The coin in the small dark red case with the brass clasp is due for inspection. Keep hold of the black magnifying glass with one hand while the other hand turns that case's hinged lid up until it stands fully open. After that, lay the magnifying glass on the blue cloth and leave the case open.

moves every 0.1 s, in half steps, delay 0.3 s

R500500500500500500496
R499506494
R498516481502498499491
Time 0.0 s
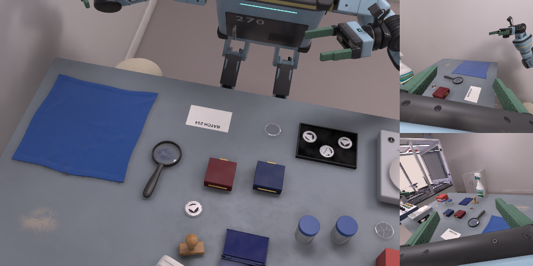C556 R449703487542507410409501458110e428769571 L578711459402507483486531594110e685762482

R496530462505498498500 L495500494502498499500
R494544443509498496489 L487498486505494496500
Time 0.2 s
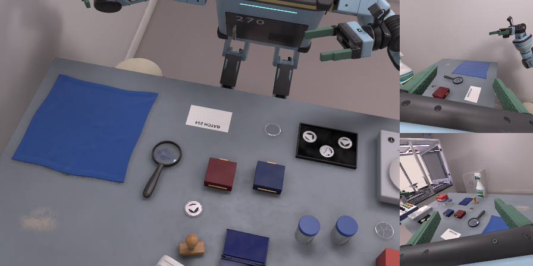C556 R449703487542507410409501458106e428769571 L578711459402507483486531594110e685762482

R492558429509496496500 L477496473510488493500
R490564421511496495489 L464494459515482489500
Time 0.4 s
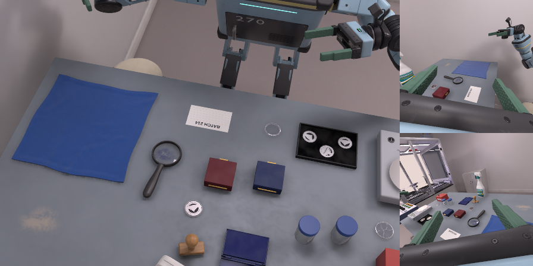C556 R448705485543508410410502457098e428769571 L578711459402507483485531594110e685762482

R491568416511496495500 L454492446518478485500
R490570415511496495489 L448492443519476485500
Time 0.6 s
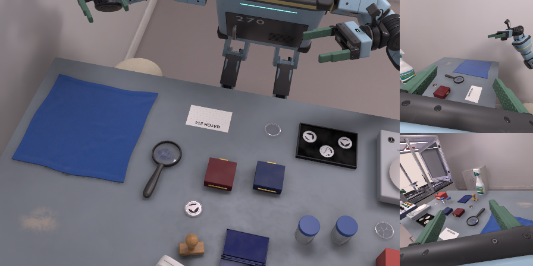C556 R448710478544510411410505456087e428769571 L576711457402509480483529594110e684760481

R490570415511496495500 L446492439521474484500
R491568416511498495500 L446492439521474484500
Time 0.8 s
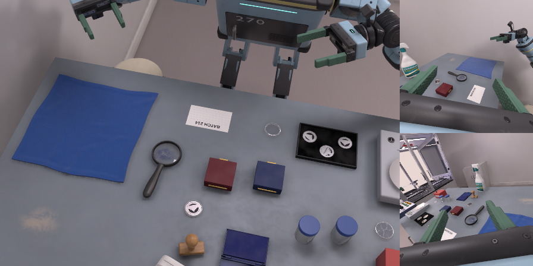C556 R447717469546513412411508455076e427768570 L572710452405514474478524594110e681756475

R494564419511498495500 L450492444519474485500
R498560424514500496500 L454494446519476485500
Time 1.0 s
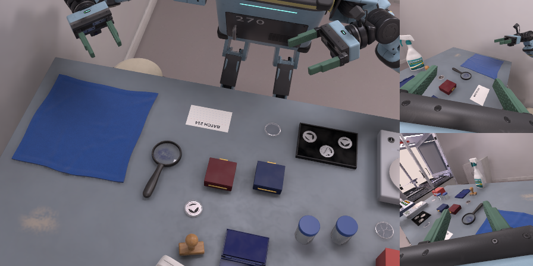C556 R446725460548516414412512453065e425765569 L566710445408522467470518594110e674751467

R505558428517504499500e487472453 L457496449520476486500
R517556431522510501500e493482446 L455500450518474487500
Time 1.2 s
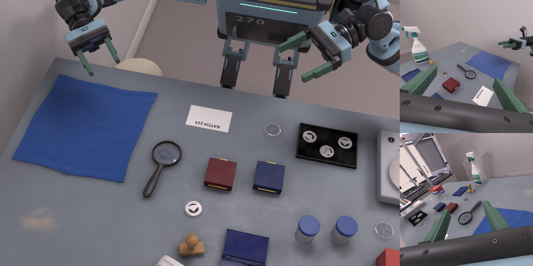C556 R445732451549519415413515453065e423762565 L560708439413530460462513592110e666746460

R532552435527516505500e497486440 L456506452518472485500
R540542449530520508500e500490441 L461518458518470487500
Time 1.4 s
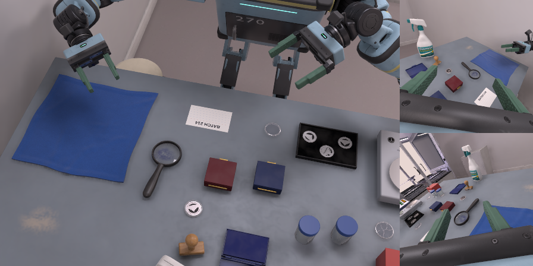C556 R445739443549523416413519454065e422758561 L556708433419537455455508589110e658741455

R544534460530522508500 L469532466517468488500
R544530467528522509500 L475546474515466489500
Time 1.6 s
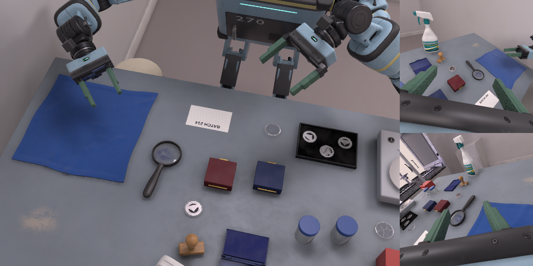C556 R447745435546531417411522460065e421756555 L551708427425544451447504585110e651736452

R544528467529522511500 L478556481514466492500
R542530466529522511500 L483562486512466492500
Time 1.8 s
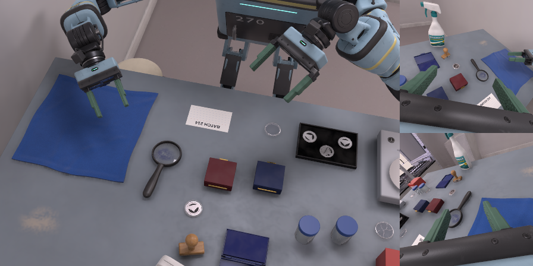C556 R452750430538541417408523469065e421755548 L547710423433551446438501578110e644732450

R542528466529522511500 L485564487512466492500
R542528468528522509500 L484562490512466492500
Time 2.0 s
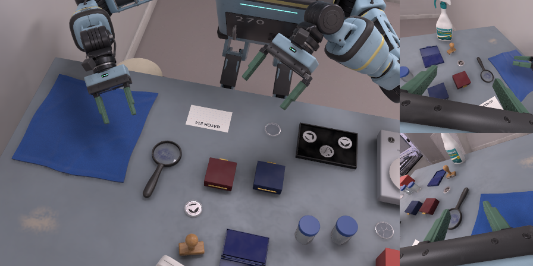C556 R457753427530551419405523479065e422755542 L544716420442557441428499570110e638730449

R543528469528522509500 L482564490512466492500
R543530469531522510500 L482564490511466491500
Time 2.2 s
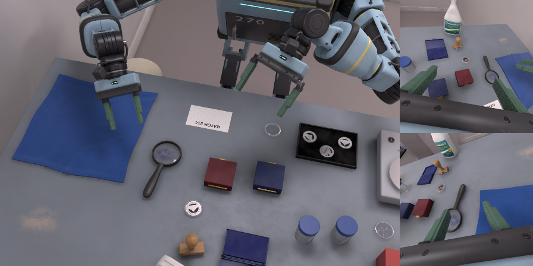C556 R461756423521561423403521490065e425757532 L542722419451561437420498560110e634731448

R543530469531522510500 L485562491511466491500e454496501
R543528469528522509500 L488556492510468493500e463482501
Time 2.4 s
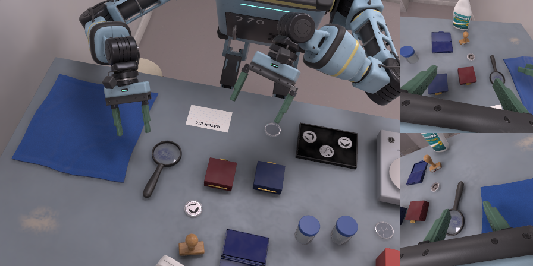C556 R465759419513569429402518500065e428757523 L541729418461565435413497550110e629732448

R542526472528522509500 L489546494508472494500e470480502
R539526476526520510500 L491536495507480497500e477486502
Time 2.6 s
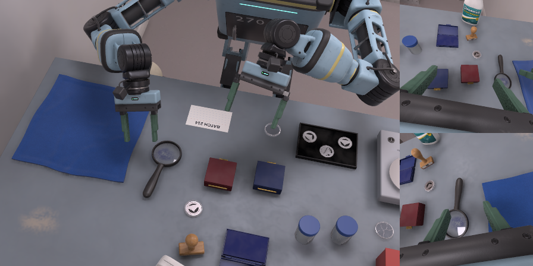C556 R470762416505577436402514510065e434757513 L539736416472569433407499538110e624733447

R534520478521516508500 L494520496504488498500e487488501
R526518486516512506500 L499512498
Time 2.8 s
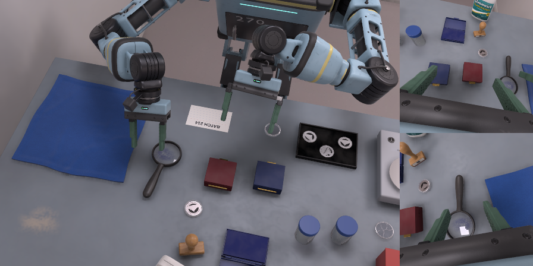C556 R475766413497583445402510520065e440755504 L537742415481572433404499527110e620731448

R516506491511508504500
hold
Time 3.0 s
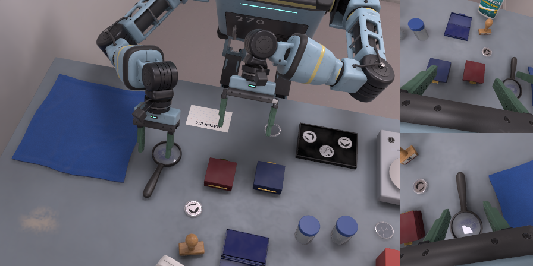C556 R479768410490588453404504527065e446753497 L536746415486574434402500520110e617729448

R502500499
R500500500
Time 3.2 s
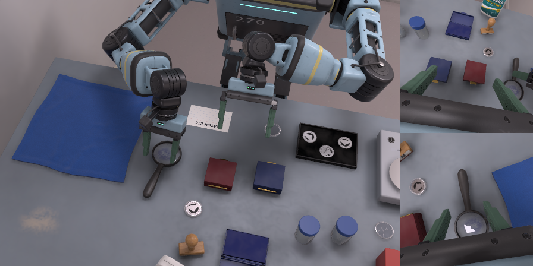C556 R481770409487590459405501531065e451752492 L536746415487574434402500519110e616729448

hold
R499504498500500500492
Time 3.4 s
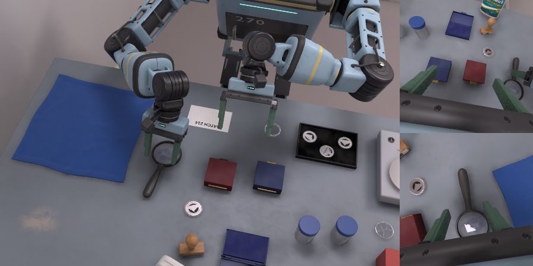C556 R482770408486591460405500532065e453752491 L536746415487574434402500519110e616729448

R498512496 L500500500502500499500
R495524494500502500488
R493534490
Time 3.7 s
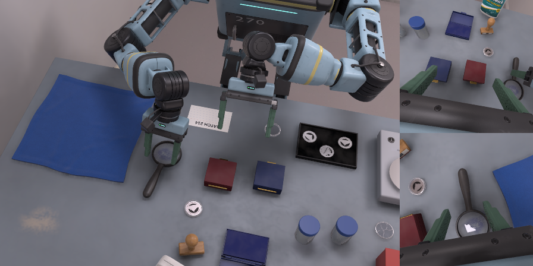C556 R482770408486591460405500532065e453752491 L536746415487574434402500519110e616729448

R492538488499504498500
R494536492
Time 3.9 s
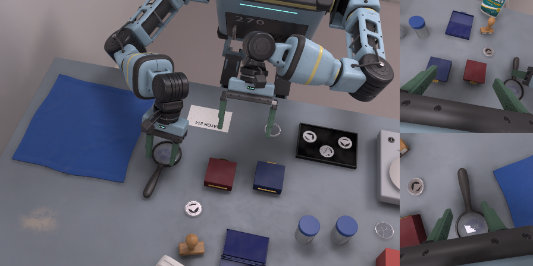C556 R481771408486591460405500532050e453752491 L536746415487574434402500519110e616729448

R498528495
R498524495
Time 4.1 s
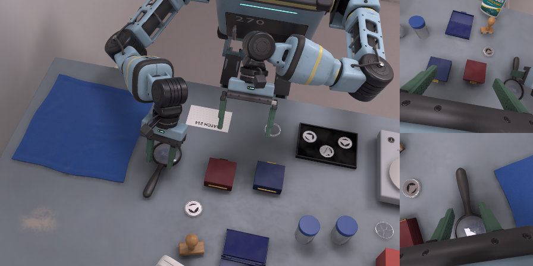C556 R480775407486591460406500533049e453754491 L536746415487574434402500519110e616729448

R498520496
hold
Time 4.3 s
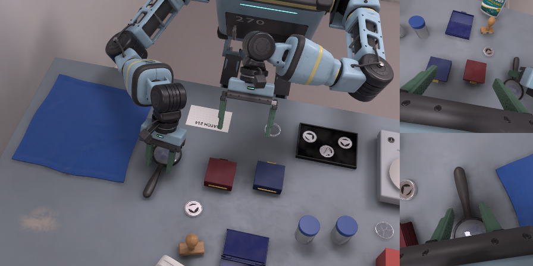C556 R480779406486591460406501534049e453755491 L536746415487574434402500519110e616729448

R500504500
R500504500500500500460
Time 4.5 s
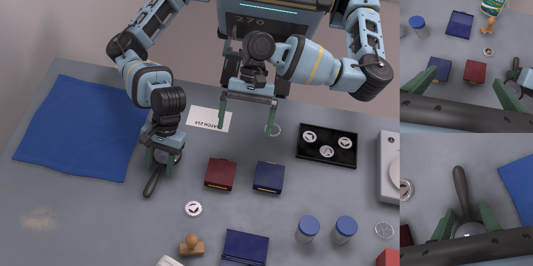C556 R480781405486591460406501534049e454756492 L536746415487574434402500519110e616729448

R500504500500500500460
R500504500502500499460
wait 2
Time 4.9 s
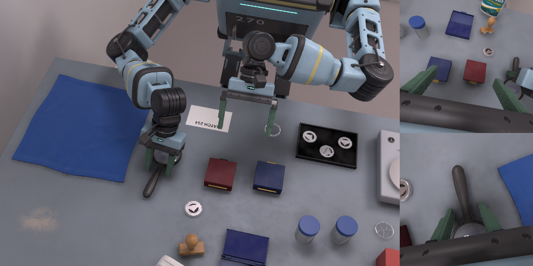C556 R480782405485590460406500534049e454757492 L536746415487574434402500519110e616729448

hold
R504504498500500500466
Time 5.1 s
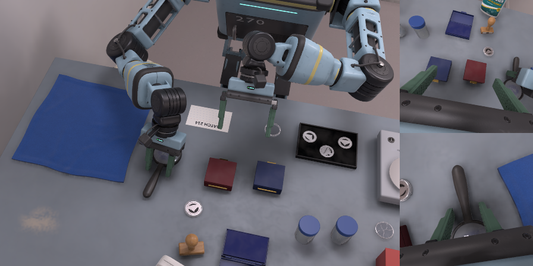C556 R480782405485591460406500534049e454757492 L536746415487574434402500519110e616729448

hold
L500500500
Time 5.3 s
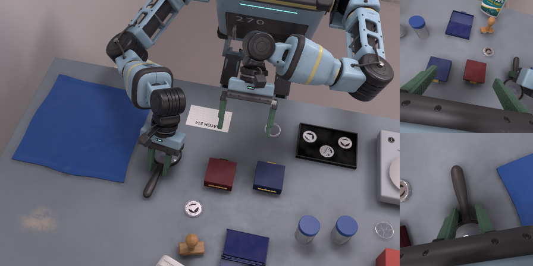C556 R479782405485591461406500535026e454757492 L536746415487574434402500519110e616729448

hold
hold
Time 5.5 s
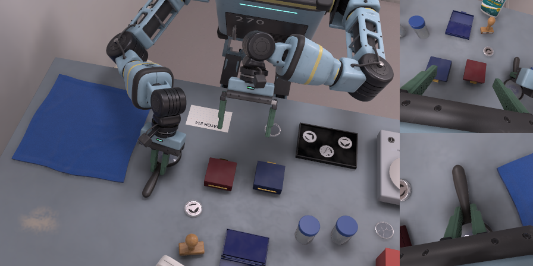C556 R479782405485591461406500535017e454757492 L536746415487574434402500519110e616729448

hold
R498490501
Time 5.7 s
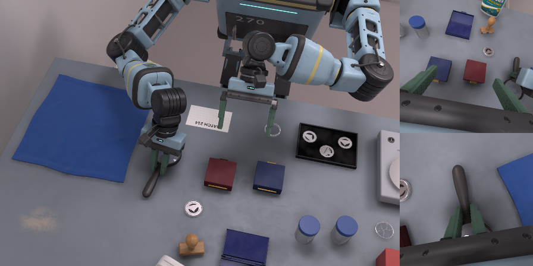C556 R480782405485591461406500535017e454757492 L536746415487574434402500519110e616729448

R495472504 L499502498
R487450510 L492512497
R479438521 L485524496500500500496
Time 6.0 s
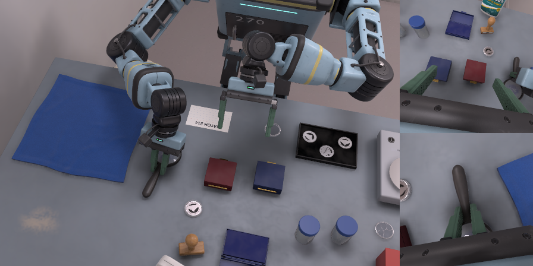C556 R480782405485591461406500535017e454757492 L536746415487574434402500519110e616729448

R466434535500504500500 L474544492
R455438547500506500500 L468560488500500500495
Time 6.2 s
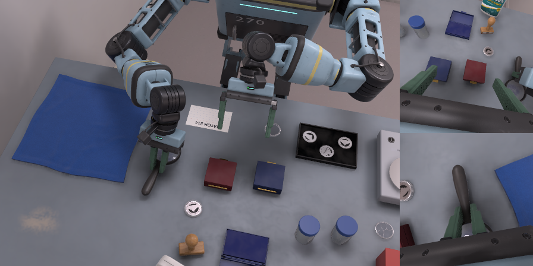C556 R479778406485591461406500535017e453756492 L536747415487574434402500519110e616729448

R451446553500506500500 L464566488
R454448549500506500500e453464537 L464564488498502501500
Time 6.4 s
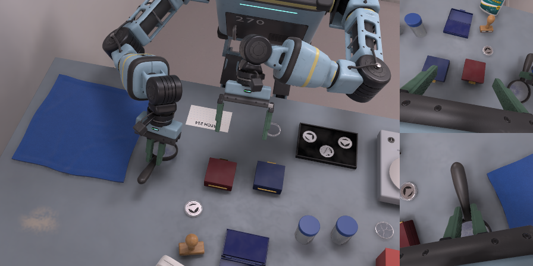C556 R476771409485591460406500535018e451753492 L534750414487574435402500519106e615730448

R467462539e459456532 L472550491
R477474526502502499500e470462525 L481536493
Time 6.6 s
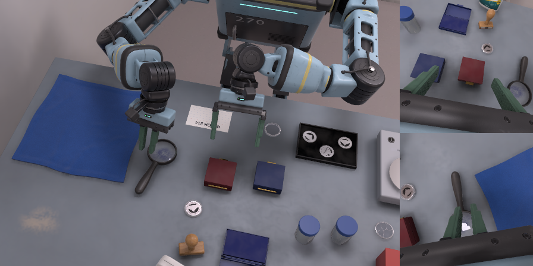C556 R471765414484590460407500537018e447750495 L530757413487575435402500519104e612733448

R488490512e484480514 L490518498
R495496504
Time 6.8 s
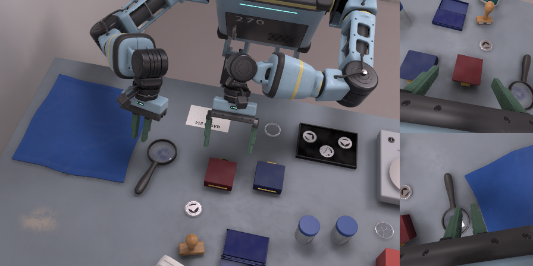C556 R466759419483590460408500539018e442747499 L526764411487574434402500520104e609736449

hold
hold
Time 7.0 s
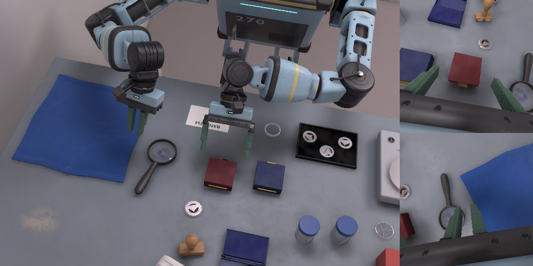C556 R464757422483591461408500540018e439743501 L525767411487574434402500520104e608738449

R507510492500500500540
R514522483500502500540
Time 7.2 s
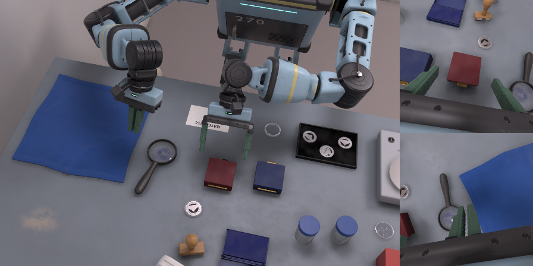C556 R464757422484591461408500540000e438742502 L525767411487574434402500520104e607739450

R522538470500502500540
R529548463500502500532
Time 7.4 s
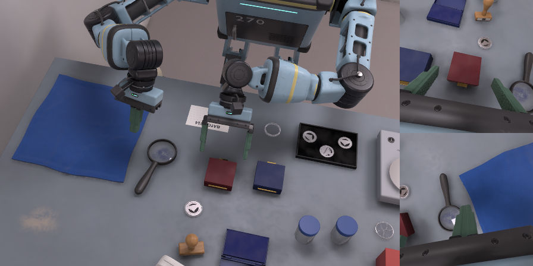C556 R464757422484591461408500540000e438742502 L525767411487574434402500520104e607739450

R534554458
R535554460
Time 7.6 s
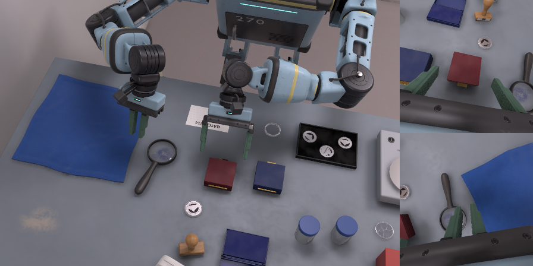C556 R466760419483591461408500540024e439743501 L525767411487574434402500520104e607739450

R528550465
R521544473
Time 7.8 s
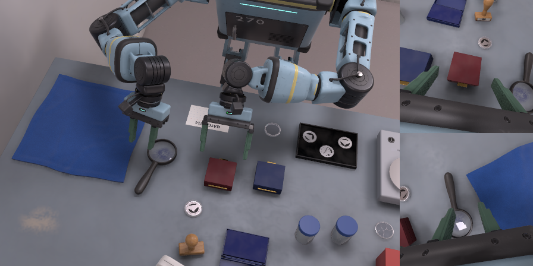C556 R470766415483591462409500541048e442745498 L525767411487574434402500520104e607739449

R511538482
R504532489
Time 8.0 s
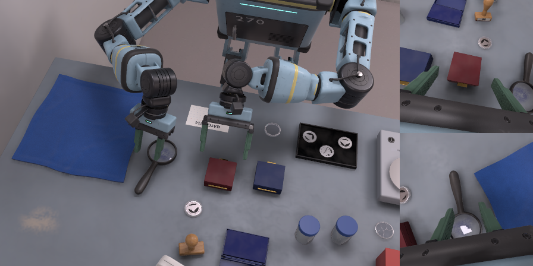C556 R473772411483591462409500541048e446747495 L525767411487574434402500520104e607739450

R500526496
R499524498
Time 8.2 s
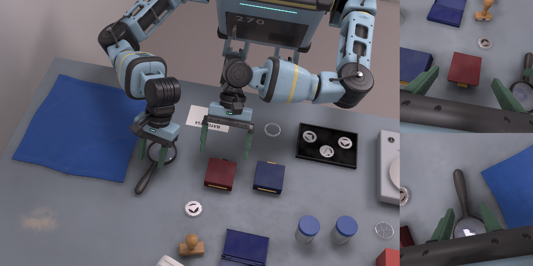C556 R475776408483591462409500541048e448749494 L525767411487574434402500520104e607739450

R497516499
hold
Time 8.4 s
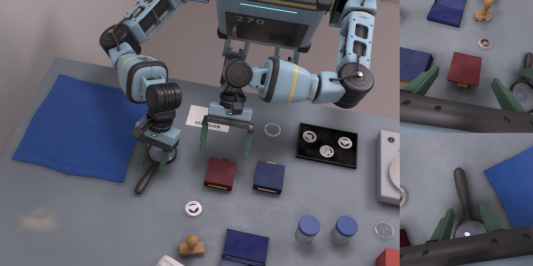C556 R475779407483591462409500541048e449750493 L525767411487574434402500520104e607739450

hold
R499502498500502500460
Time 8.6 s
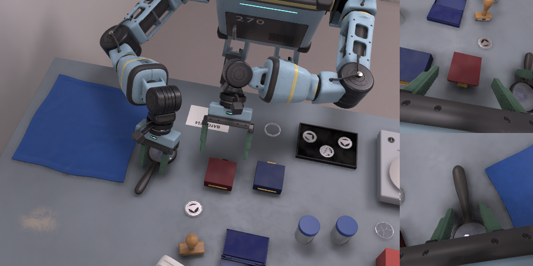C556 R475782407483591462409500541048e449752493 L525767411487574434402500520104e607739449

R499502498500502500460
R499502498500500500460
R502502499500498500467
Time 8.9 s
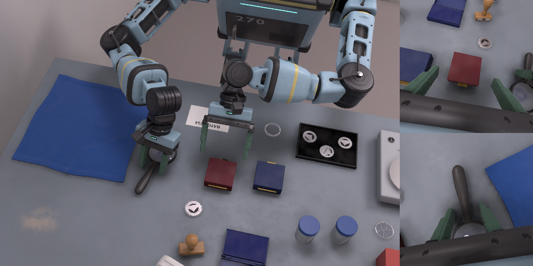C556 R475782407483591461409500541048e449752494 L525767411487574434402500520104e607739449

hold
hold
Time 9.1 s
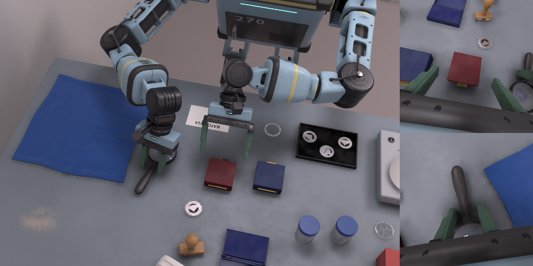C556 R475782407482591462409500542033e449752494 L525767411487574434402500520104e607739450

hold
hold
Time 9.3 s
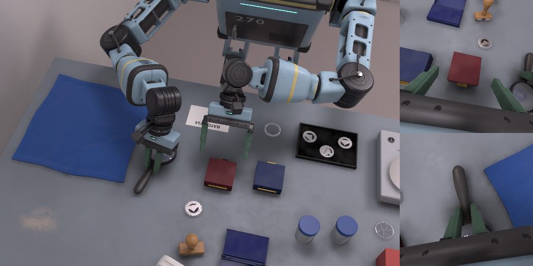C556 R475782407483591462409500541017e449752493 L525767411487574434402500520104e607739449

R498490501
R497476503
R493456508
R489448514
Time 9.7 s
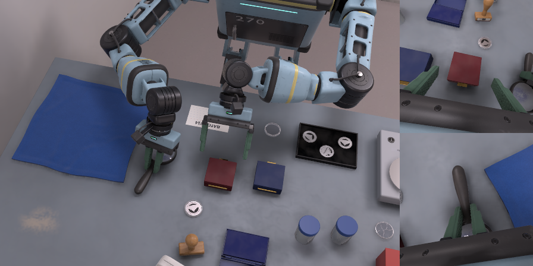C556 R475782407483591462409500541017e449752494 L525767411487574434402500520104e607739449

R481444522
R473446532
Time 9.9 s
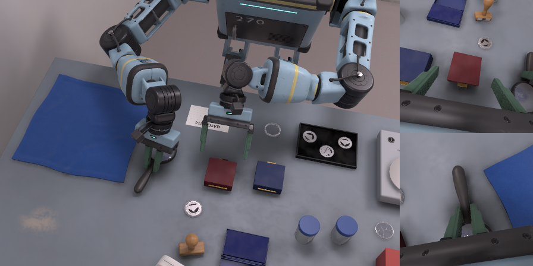C556 R475780407483591461409500541017e449751493 L525767411487574434402500520104e607739449

R467450539500502500500
R467454539
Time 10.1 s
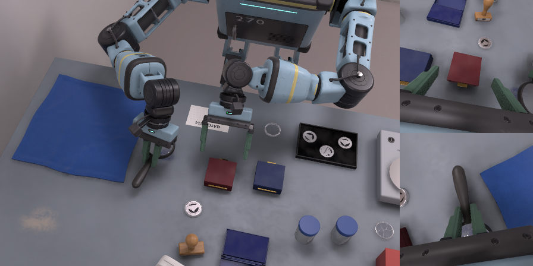C556 R474774409483591461409500541017e448749494 L525767411487574434402500520104e607739449

R473466532
R481478522
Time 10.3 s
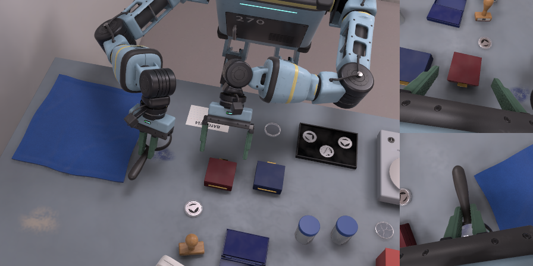C556 R471768412483591461409500541017e445746496 L525767411487574434402500520104e607739449

R492490510
hold
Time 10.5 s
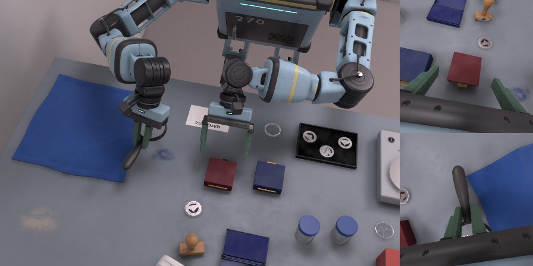C556 R467763416482590461409500542017e442745499 L525767411487574434402500520104e607739449

hold
L499504498496500500503
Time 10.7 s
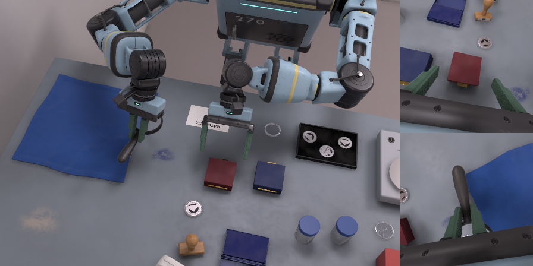C556 R465761419482590461409500542017e440744500 L525767411487574434402500520104e607739449

L499510498490500502496
L501516497485500505500
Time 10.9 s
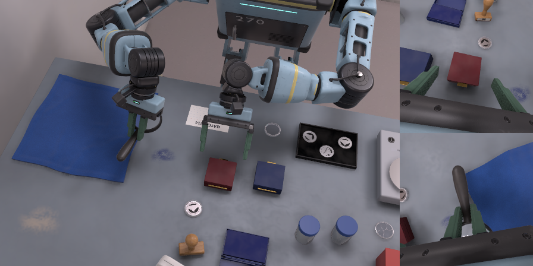C556 R465760419482591461409500542017e439743501 L525767411487574434402500520104e607739449

L502520495480500505500
L500528491482500504500
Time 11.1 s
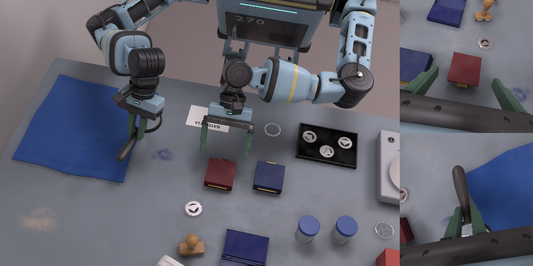C556 R465760419482591461409500542017e439743501 L525767411487573433402500520107e607739450

L498528490487500501500
L498526490494500501500
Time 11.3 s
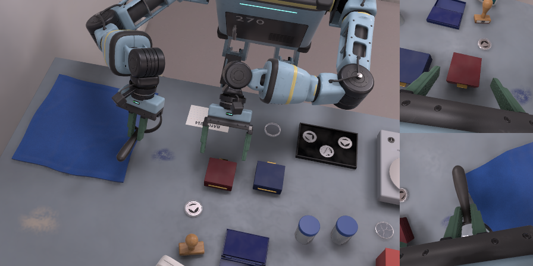C556 R465760419482591461409500542017e439743501 L525769410485569430402500520100e608740449

L499524492
L499514494
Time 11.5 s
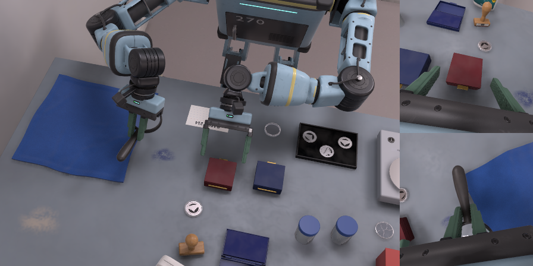C556 R465760419482591461409500542017e439743501 L525772410484564425402500520100e609742450

hold
L500500500
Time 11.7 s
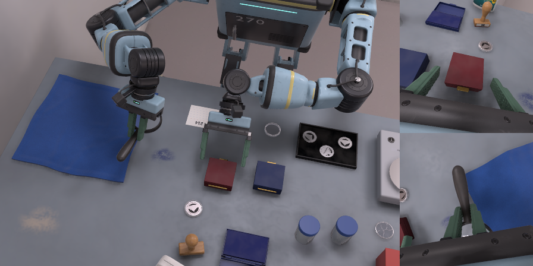C556 R465760419482591461409500542017e439743501 L524774408484562423402500520100e609744450

L500500500500500500472
hold
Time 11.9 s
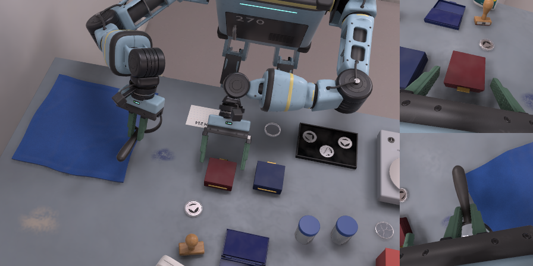C556 R465760419482591461409500542017e439743501 L524776408484562423402500520100e609745450

hold
hold
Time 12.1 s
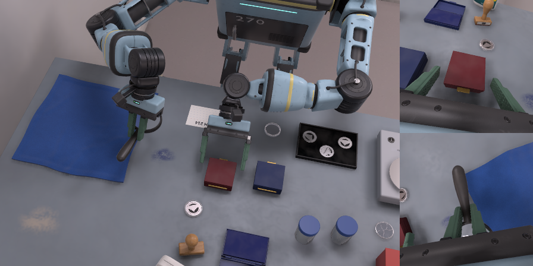C556 R465760419482591461409500542017e439743501 L524776408484562423402500520100e609745450

L500498500502500499500
L500492500514500498500
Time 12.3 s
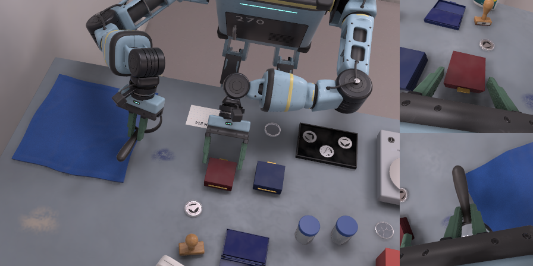C556 R465760419482591461409500542017e439743501 L524776408484562423402500520077e609745450

L499484498530500493495
L498480495538500492500
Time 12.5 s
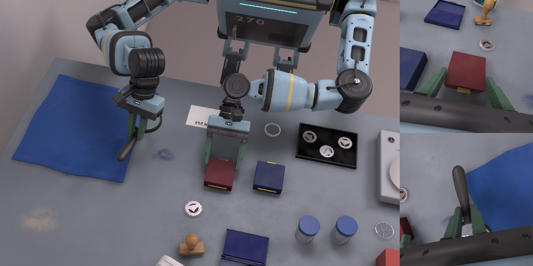C556 R465760419482591461409500542017e439743501 L524776408484562423402500520076e609745450

L497480493538500492500
L499480492536500492500
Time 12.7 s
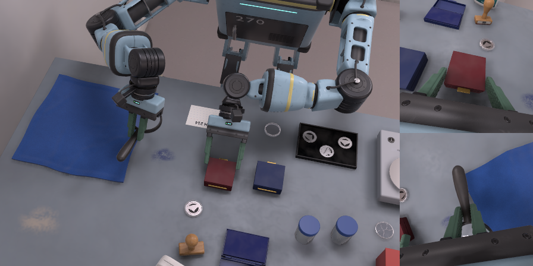C556 R465761419482591461409500542017e439743501 L524776407485565426402500520076e609744450

L499480492536500492500
L498482490536500492500
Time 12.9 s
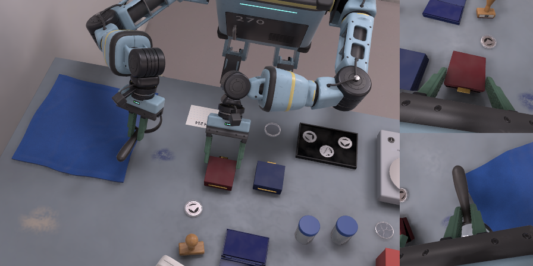C556 R465760419482591461409500542017e439743501 L524774407487576436402500520075e607742450

L497484488534500493500
L497486488532500494500
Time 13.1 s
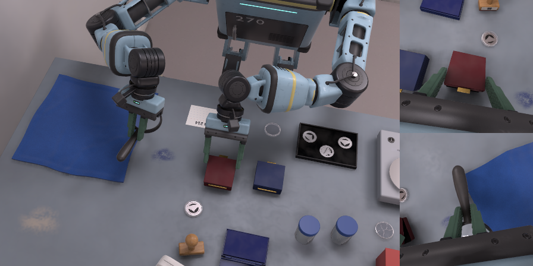C556 R465761419482591461409500542017e439743501 L524772406490584447402500520075e603739450

L497486488531500495500
L499490492524500496515
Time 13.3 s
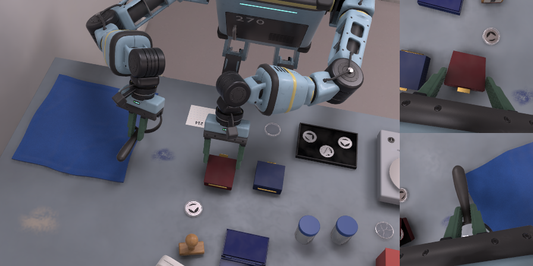C556 R465760419482591461409500542017e439743501 L524770405492591459402501520075e599736452

hold
hold
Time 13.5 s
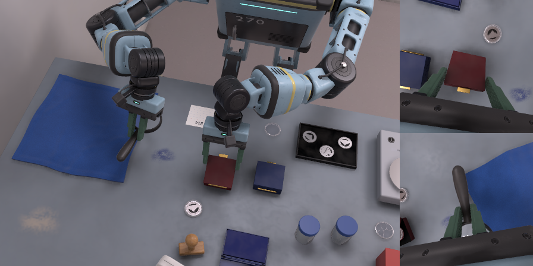C556 R465761419482591461409500542017e439743501 L523768403494596471402500520075e593732454

hold
L501496508496498500500
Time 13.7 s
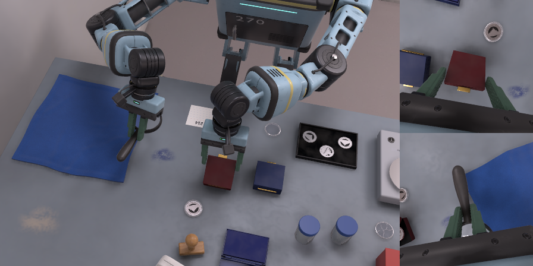C556 R465761419482591461409500542017e440743501 L523767402496598481402500520085e587729457

L504490529492500501500
L509488540488500503500
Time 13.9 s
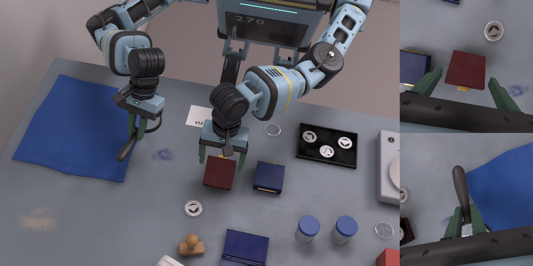C556 R465760419482591461409500542017e439743501 L523767402496598482402500520090e586728457

R501498502 L512494536487500501500
L509506529487500501460
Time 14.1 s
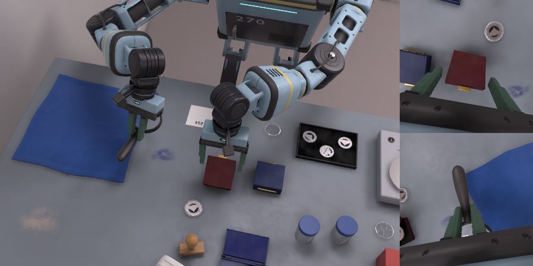C556 R465761419482591461409500542017e439743501 L523767403496598481402500520090e587729456

L504522523488500503460
L503530512488500503460
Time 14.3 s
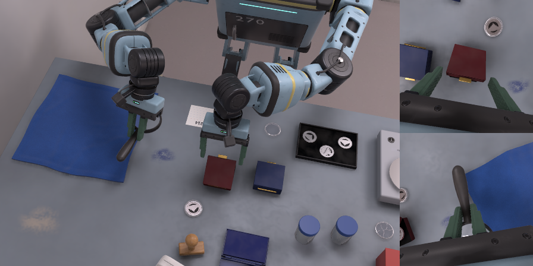C556 R465761419482591461409500542017e439743501 L524765407495597476402500520090e593731453

L501536502494500501470
L499530498
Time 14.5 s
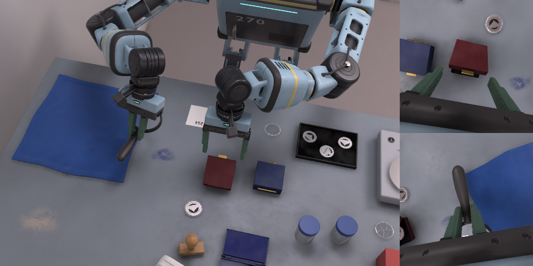C556 R465760419482591461409500542017e439743501 L525766411494596472402500520082e597733452

L499518498
hold
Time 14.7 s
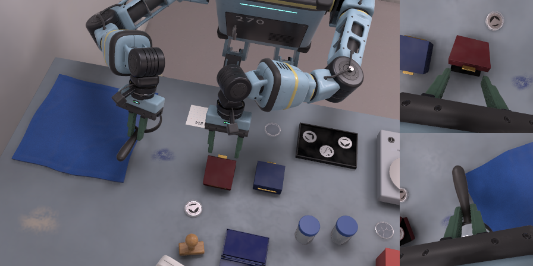C556 R465760419482591461409500542017e439743501 L525769412493594467402500520053e600736451

hold
hold
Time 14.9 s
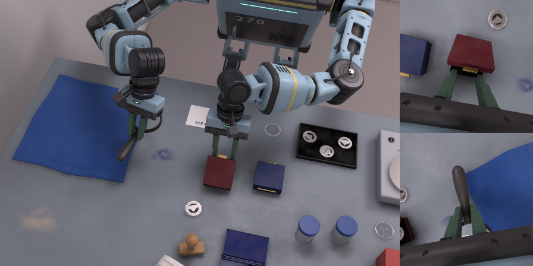C556 R465760419482591461409500542017e439743501 L525772412493594467402500520038e600737451

hold
hold
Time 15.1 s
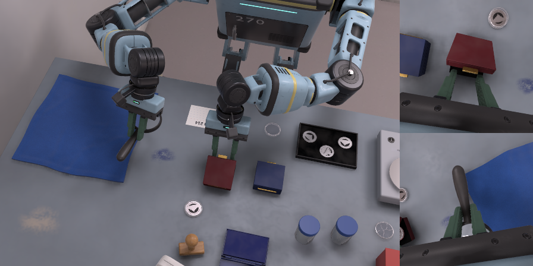C556 R465760419482591461409500542017e439743501 L525773412493594467402500520038e601738451

L496494491
L494488481498500501500
L494480476496500502500
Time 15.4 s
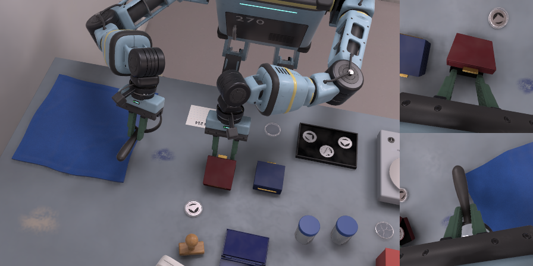C556 R465760419482591461409500542017e439743501 L525773412493594467402500520038e601738451

L495476474
L494472468496500502500
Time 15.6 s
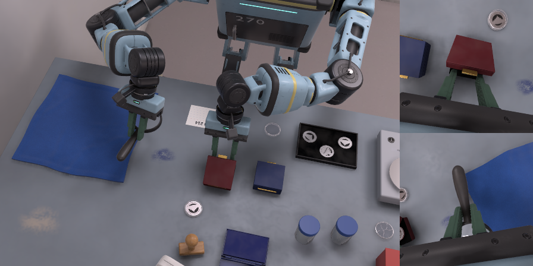C556 R465760419482591461409500542017e439743501 L525772410493594467402500520038e600737451

L492472462495500502500
L491476460495500502500
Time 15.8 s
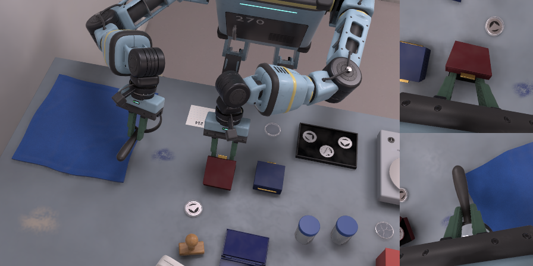C556 R465760419482591461409500542017e439743501 L524770408493594465402500520038e599736452

L491482460494500501500
L491488460494500501500
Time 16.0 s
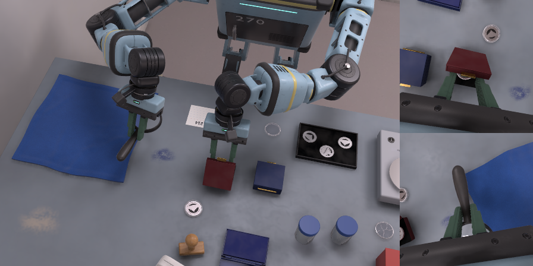C556 R465760419482591461409500542017e439743501 L523767404492593464402500520038e597734452

L493494461
L494496468496500502500
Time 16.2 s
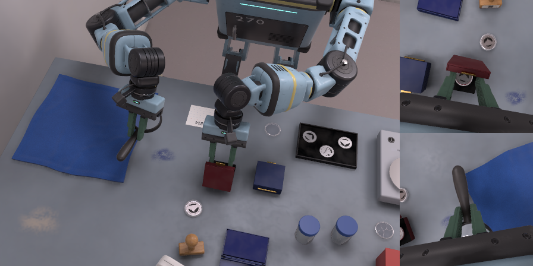C556 R465760419482591461409500542017e439743501 L522765400492592462402499520038e595731453

L493498475496500502500
L496500482
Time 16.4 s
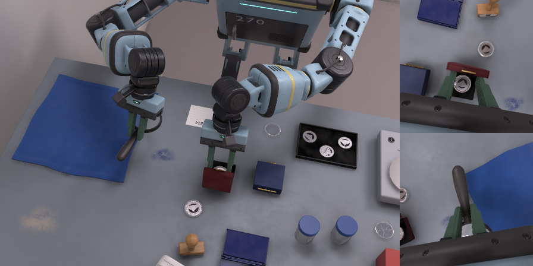C556 R465760419482591461409500542017e439743501 L522764395492592461402500520038e592730454

L498502490498500501500
hold
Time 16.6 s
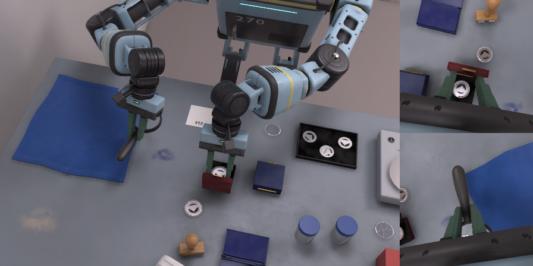C556 R465760419482591461409500542017e439743501 L521763392491591460402500520038e589728455

L499500498
hold
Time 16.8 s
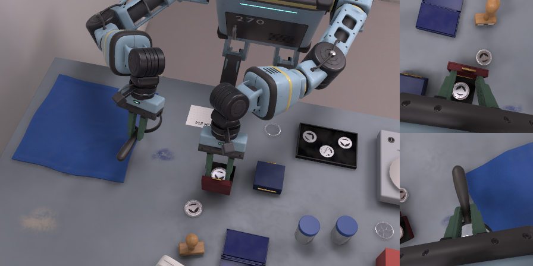C556 R465760419482591461409500542017e439743501 L521764390491591459402500520038e587728456

hold
L503498512
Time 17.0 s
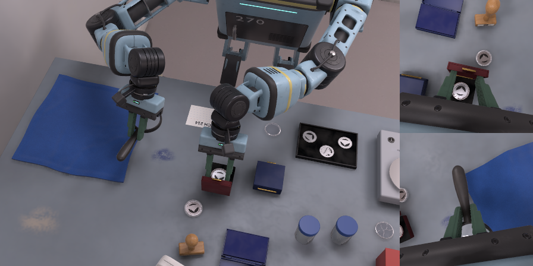C556 R465760419482591461409500542017e439743501 L521764390491591459402499520038e587728456

R498500501 L506492524
R488504508 L509482533
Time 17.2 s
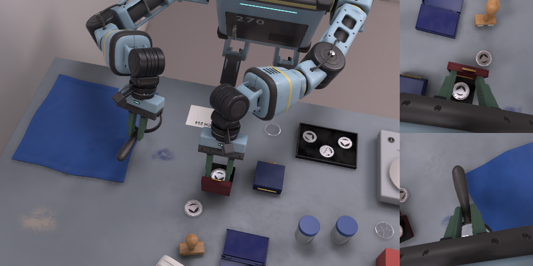C556 R465760419482591461409500542017e439743501 L520764390491591459402499520038e587728457

R474508516 L509470540500500500515
R451516529500502500500 L519454546500504500500
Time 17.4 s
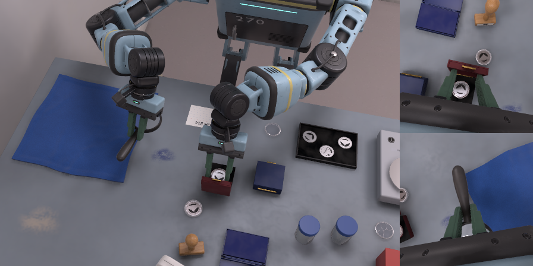C556 R465760419482591461409500542017e439743501 L521763391491591459402499520038e588728456

R432524539500504500500 L533444553502510499538
R421528549 L545442552502518499500
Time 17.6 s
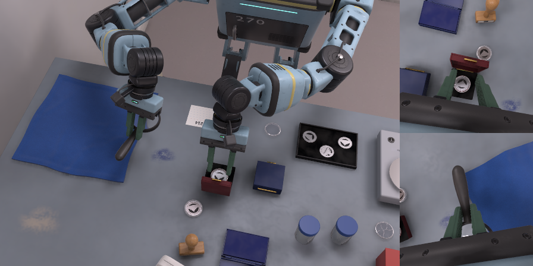C556 R463761420482590461409500542017e439744502 L522761395491591459402499520038e591728454

R414530552502504499500 L552450547504522498500
R408532555502504499500 L545464537503518497500
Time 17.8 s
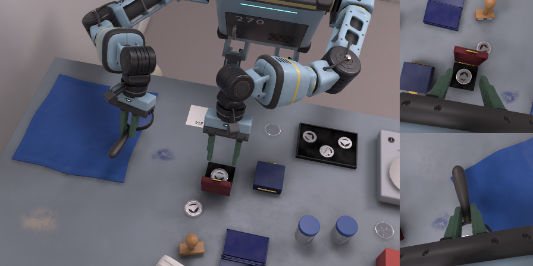C556 R457763424482590461410500543017e436745506 L524755401490590459402499522060e596727453

R412532553500504500500 L530476524502512499500
R422532546500504500500 L514488511502506499500
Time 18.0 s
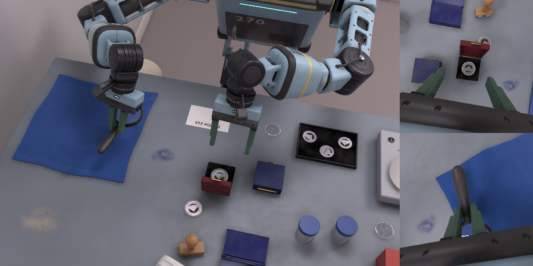C556 R448766429481590462410500543017e431746513 L529749406487591459404499529080e603726450

R438532537
R453534528 L500500500
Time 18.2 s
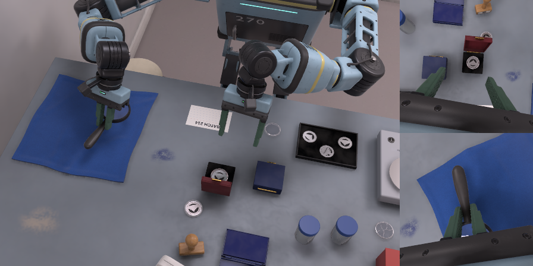C556 R438770435481591462411500545017e426746522 L534746410486591461406500535080e609725449

R467534519
R482528513
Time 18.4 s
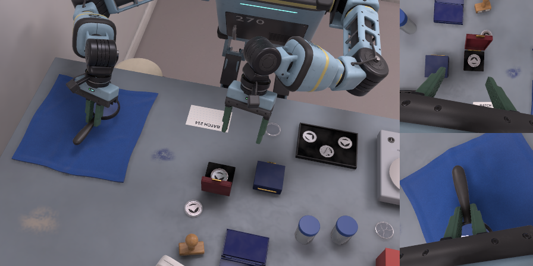C556 R430773439480591462411500546017e423746530 L535745411485591461407500536080e612725449

R494520505
R498512501
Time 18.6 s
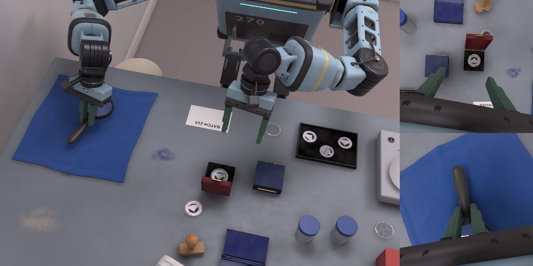C556 R426777442480591463411500546017e421746535 L535745411485591462407500536080e611724449

hold
hold
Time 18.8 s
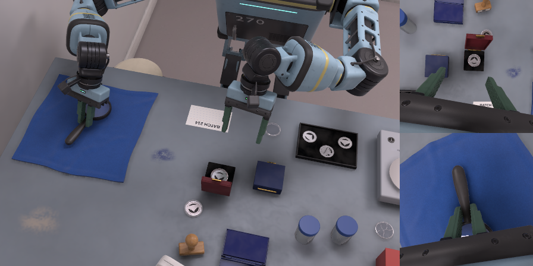C556 R424780443480591463411500546017e421746537 L535745411485591462407500536080e611724449

R500502500500500500519
hold
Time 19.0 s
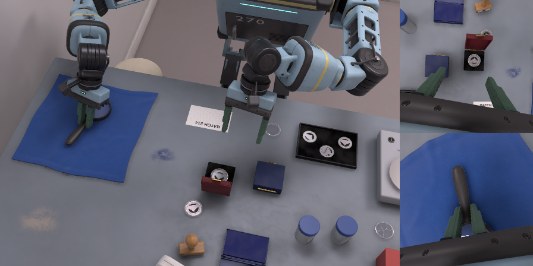C556 R424781443481591463411500546017e421747537 L535745411485591462407500536080e611724449

hold
hold
R500494500
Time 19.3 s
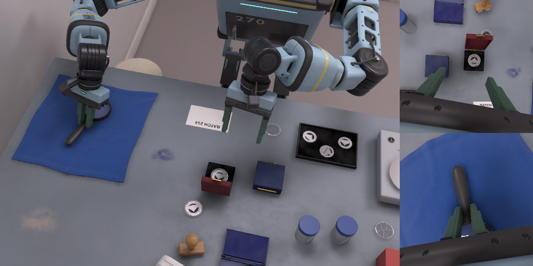C556 R424781443481591463411500546018e421747537 L535745411485591462407500536080e611724449

R501484502
R502468504500500500504
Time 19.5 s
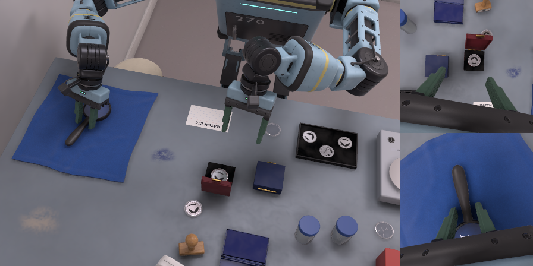C556 R424781443481591463411500546036e421747537 L535745411485591462407500536080e611724449

R503452507
R507438515500500500524
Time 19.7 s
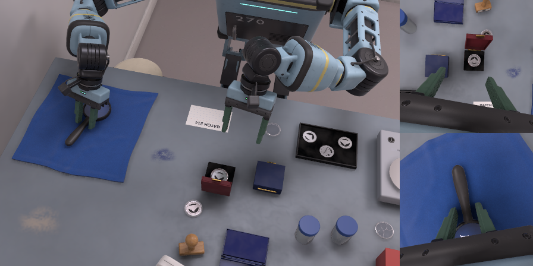C556 R424780443481591463411500546036e421747537 L535745411485591462407500536080e611724449

R512426521
R514424526500500500524
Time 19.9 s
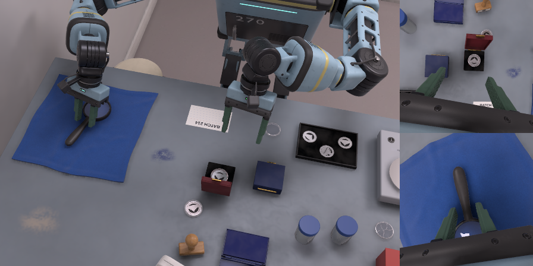C556 R424777443480591463411500546040e421746537 L535745411485591462407500536080e611724449

R514430526
R512444521
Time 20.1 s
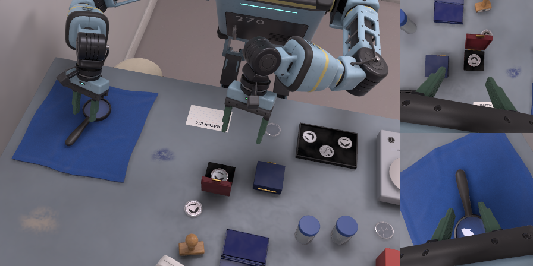C556 R425771445480591463411500546054e420744537 L535745411485591462407500536080e611724449

R507460515
R506476508
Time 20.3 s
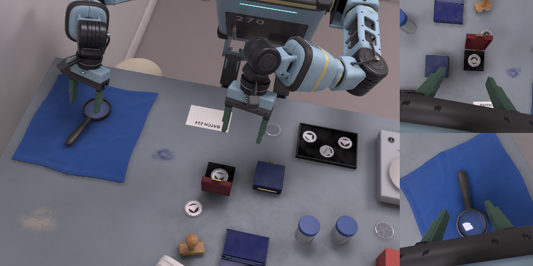C556 R427763448480591462411500546078e420742538 L535745411485591462407500536080e611724449

hold
R500498500
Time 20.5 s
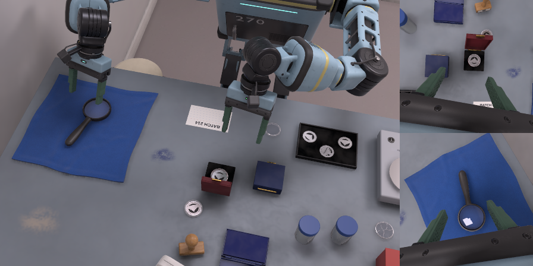C556 R428756450480591462411500546078e420740538 L535745411485591462407500536080e611724449

hold
hold
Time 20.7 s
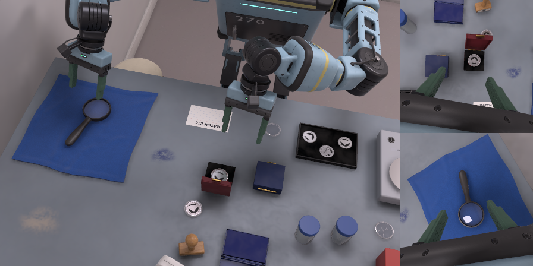C556 R429753451480591463411500546078e420739537 L535745411485591462407500536080e611724449

hold
hold
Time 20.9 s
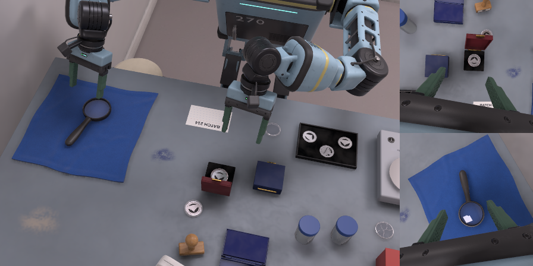C556 R429753452481591463411500546078e420739537 L535745411485591462407500536080e611724449

hold
hold
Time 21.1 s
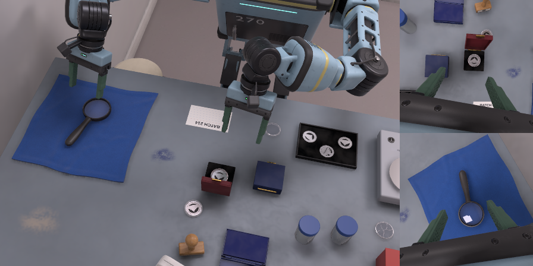C556 R429753452481591463411500546078e420739537 L535745411485591462407500536080e611724449

hold
hold
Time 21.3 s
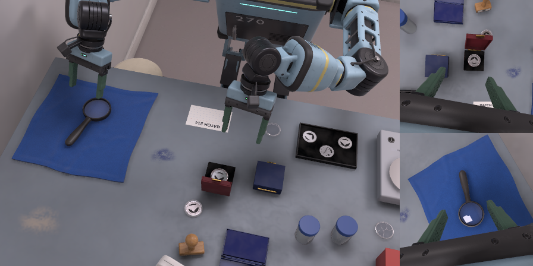C556 R429753452481591463411500546078e420739537 L535745411485591462407500536080e611724449

hold
hold
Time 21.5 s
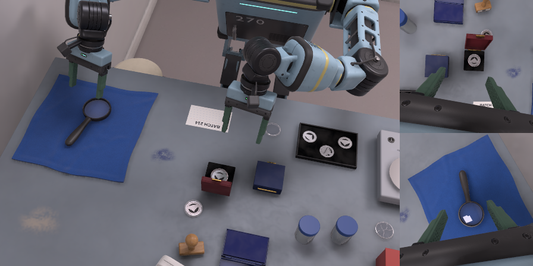C556 R429753451481591463411500546078e420739537 L535745411485591462407500536080e611724449

done
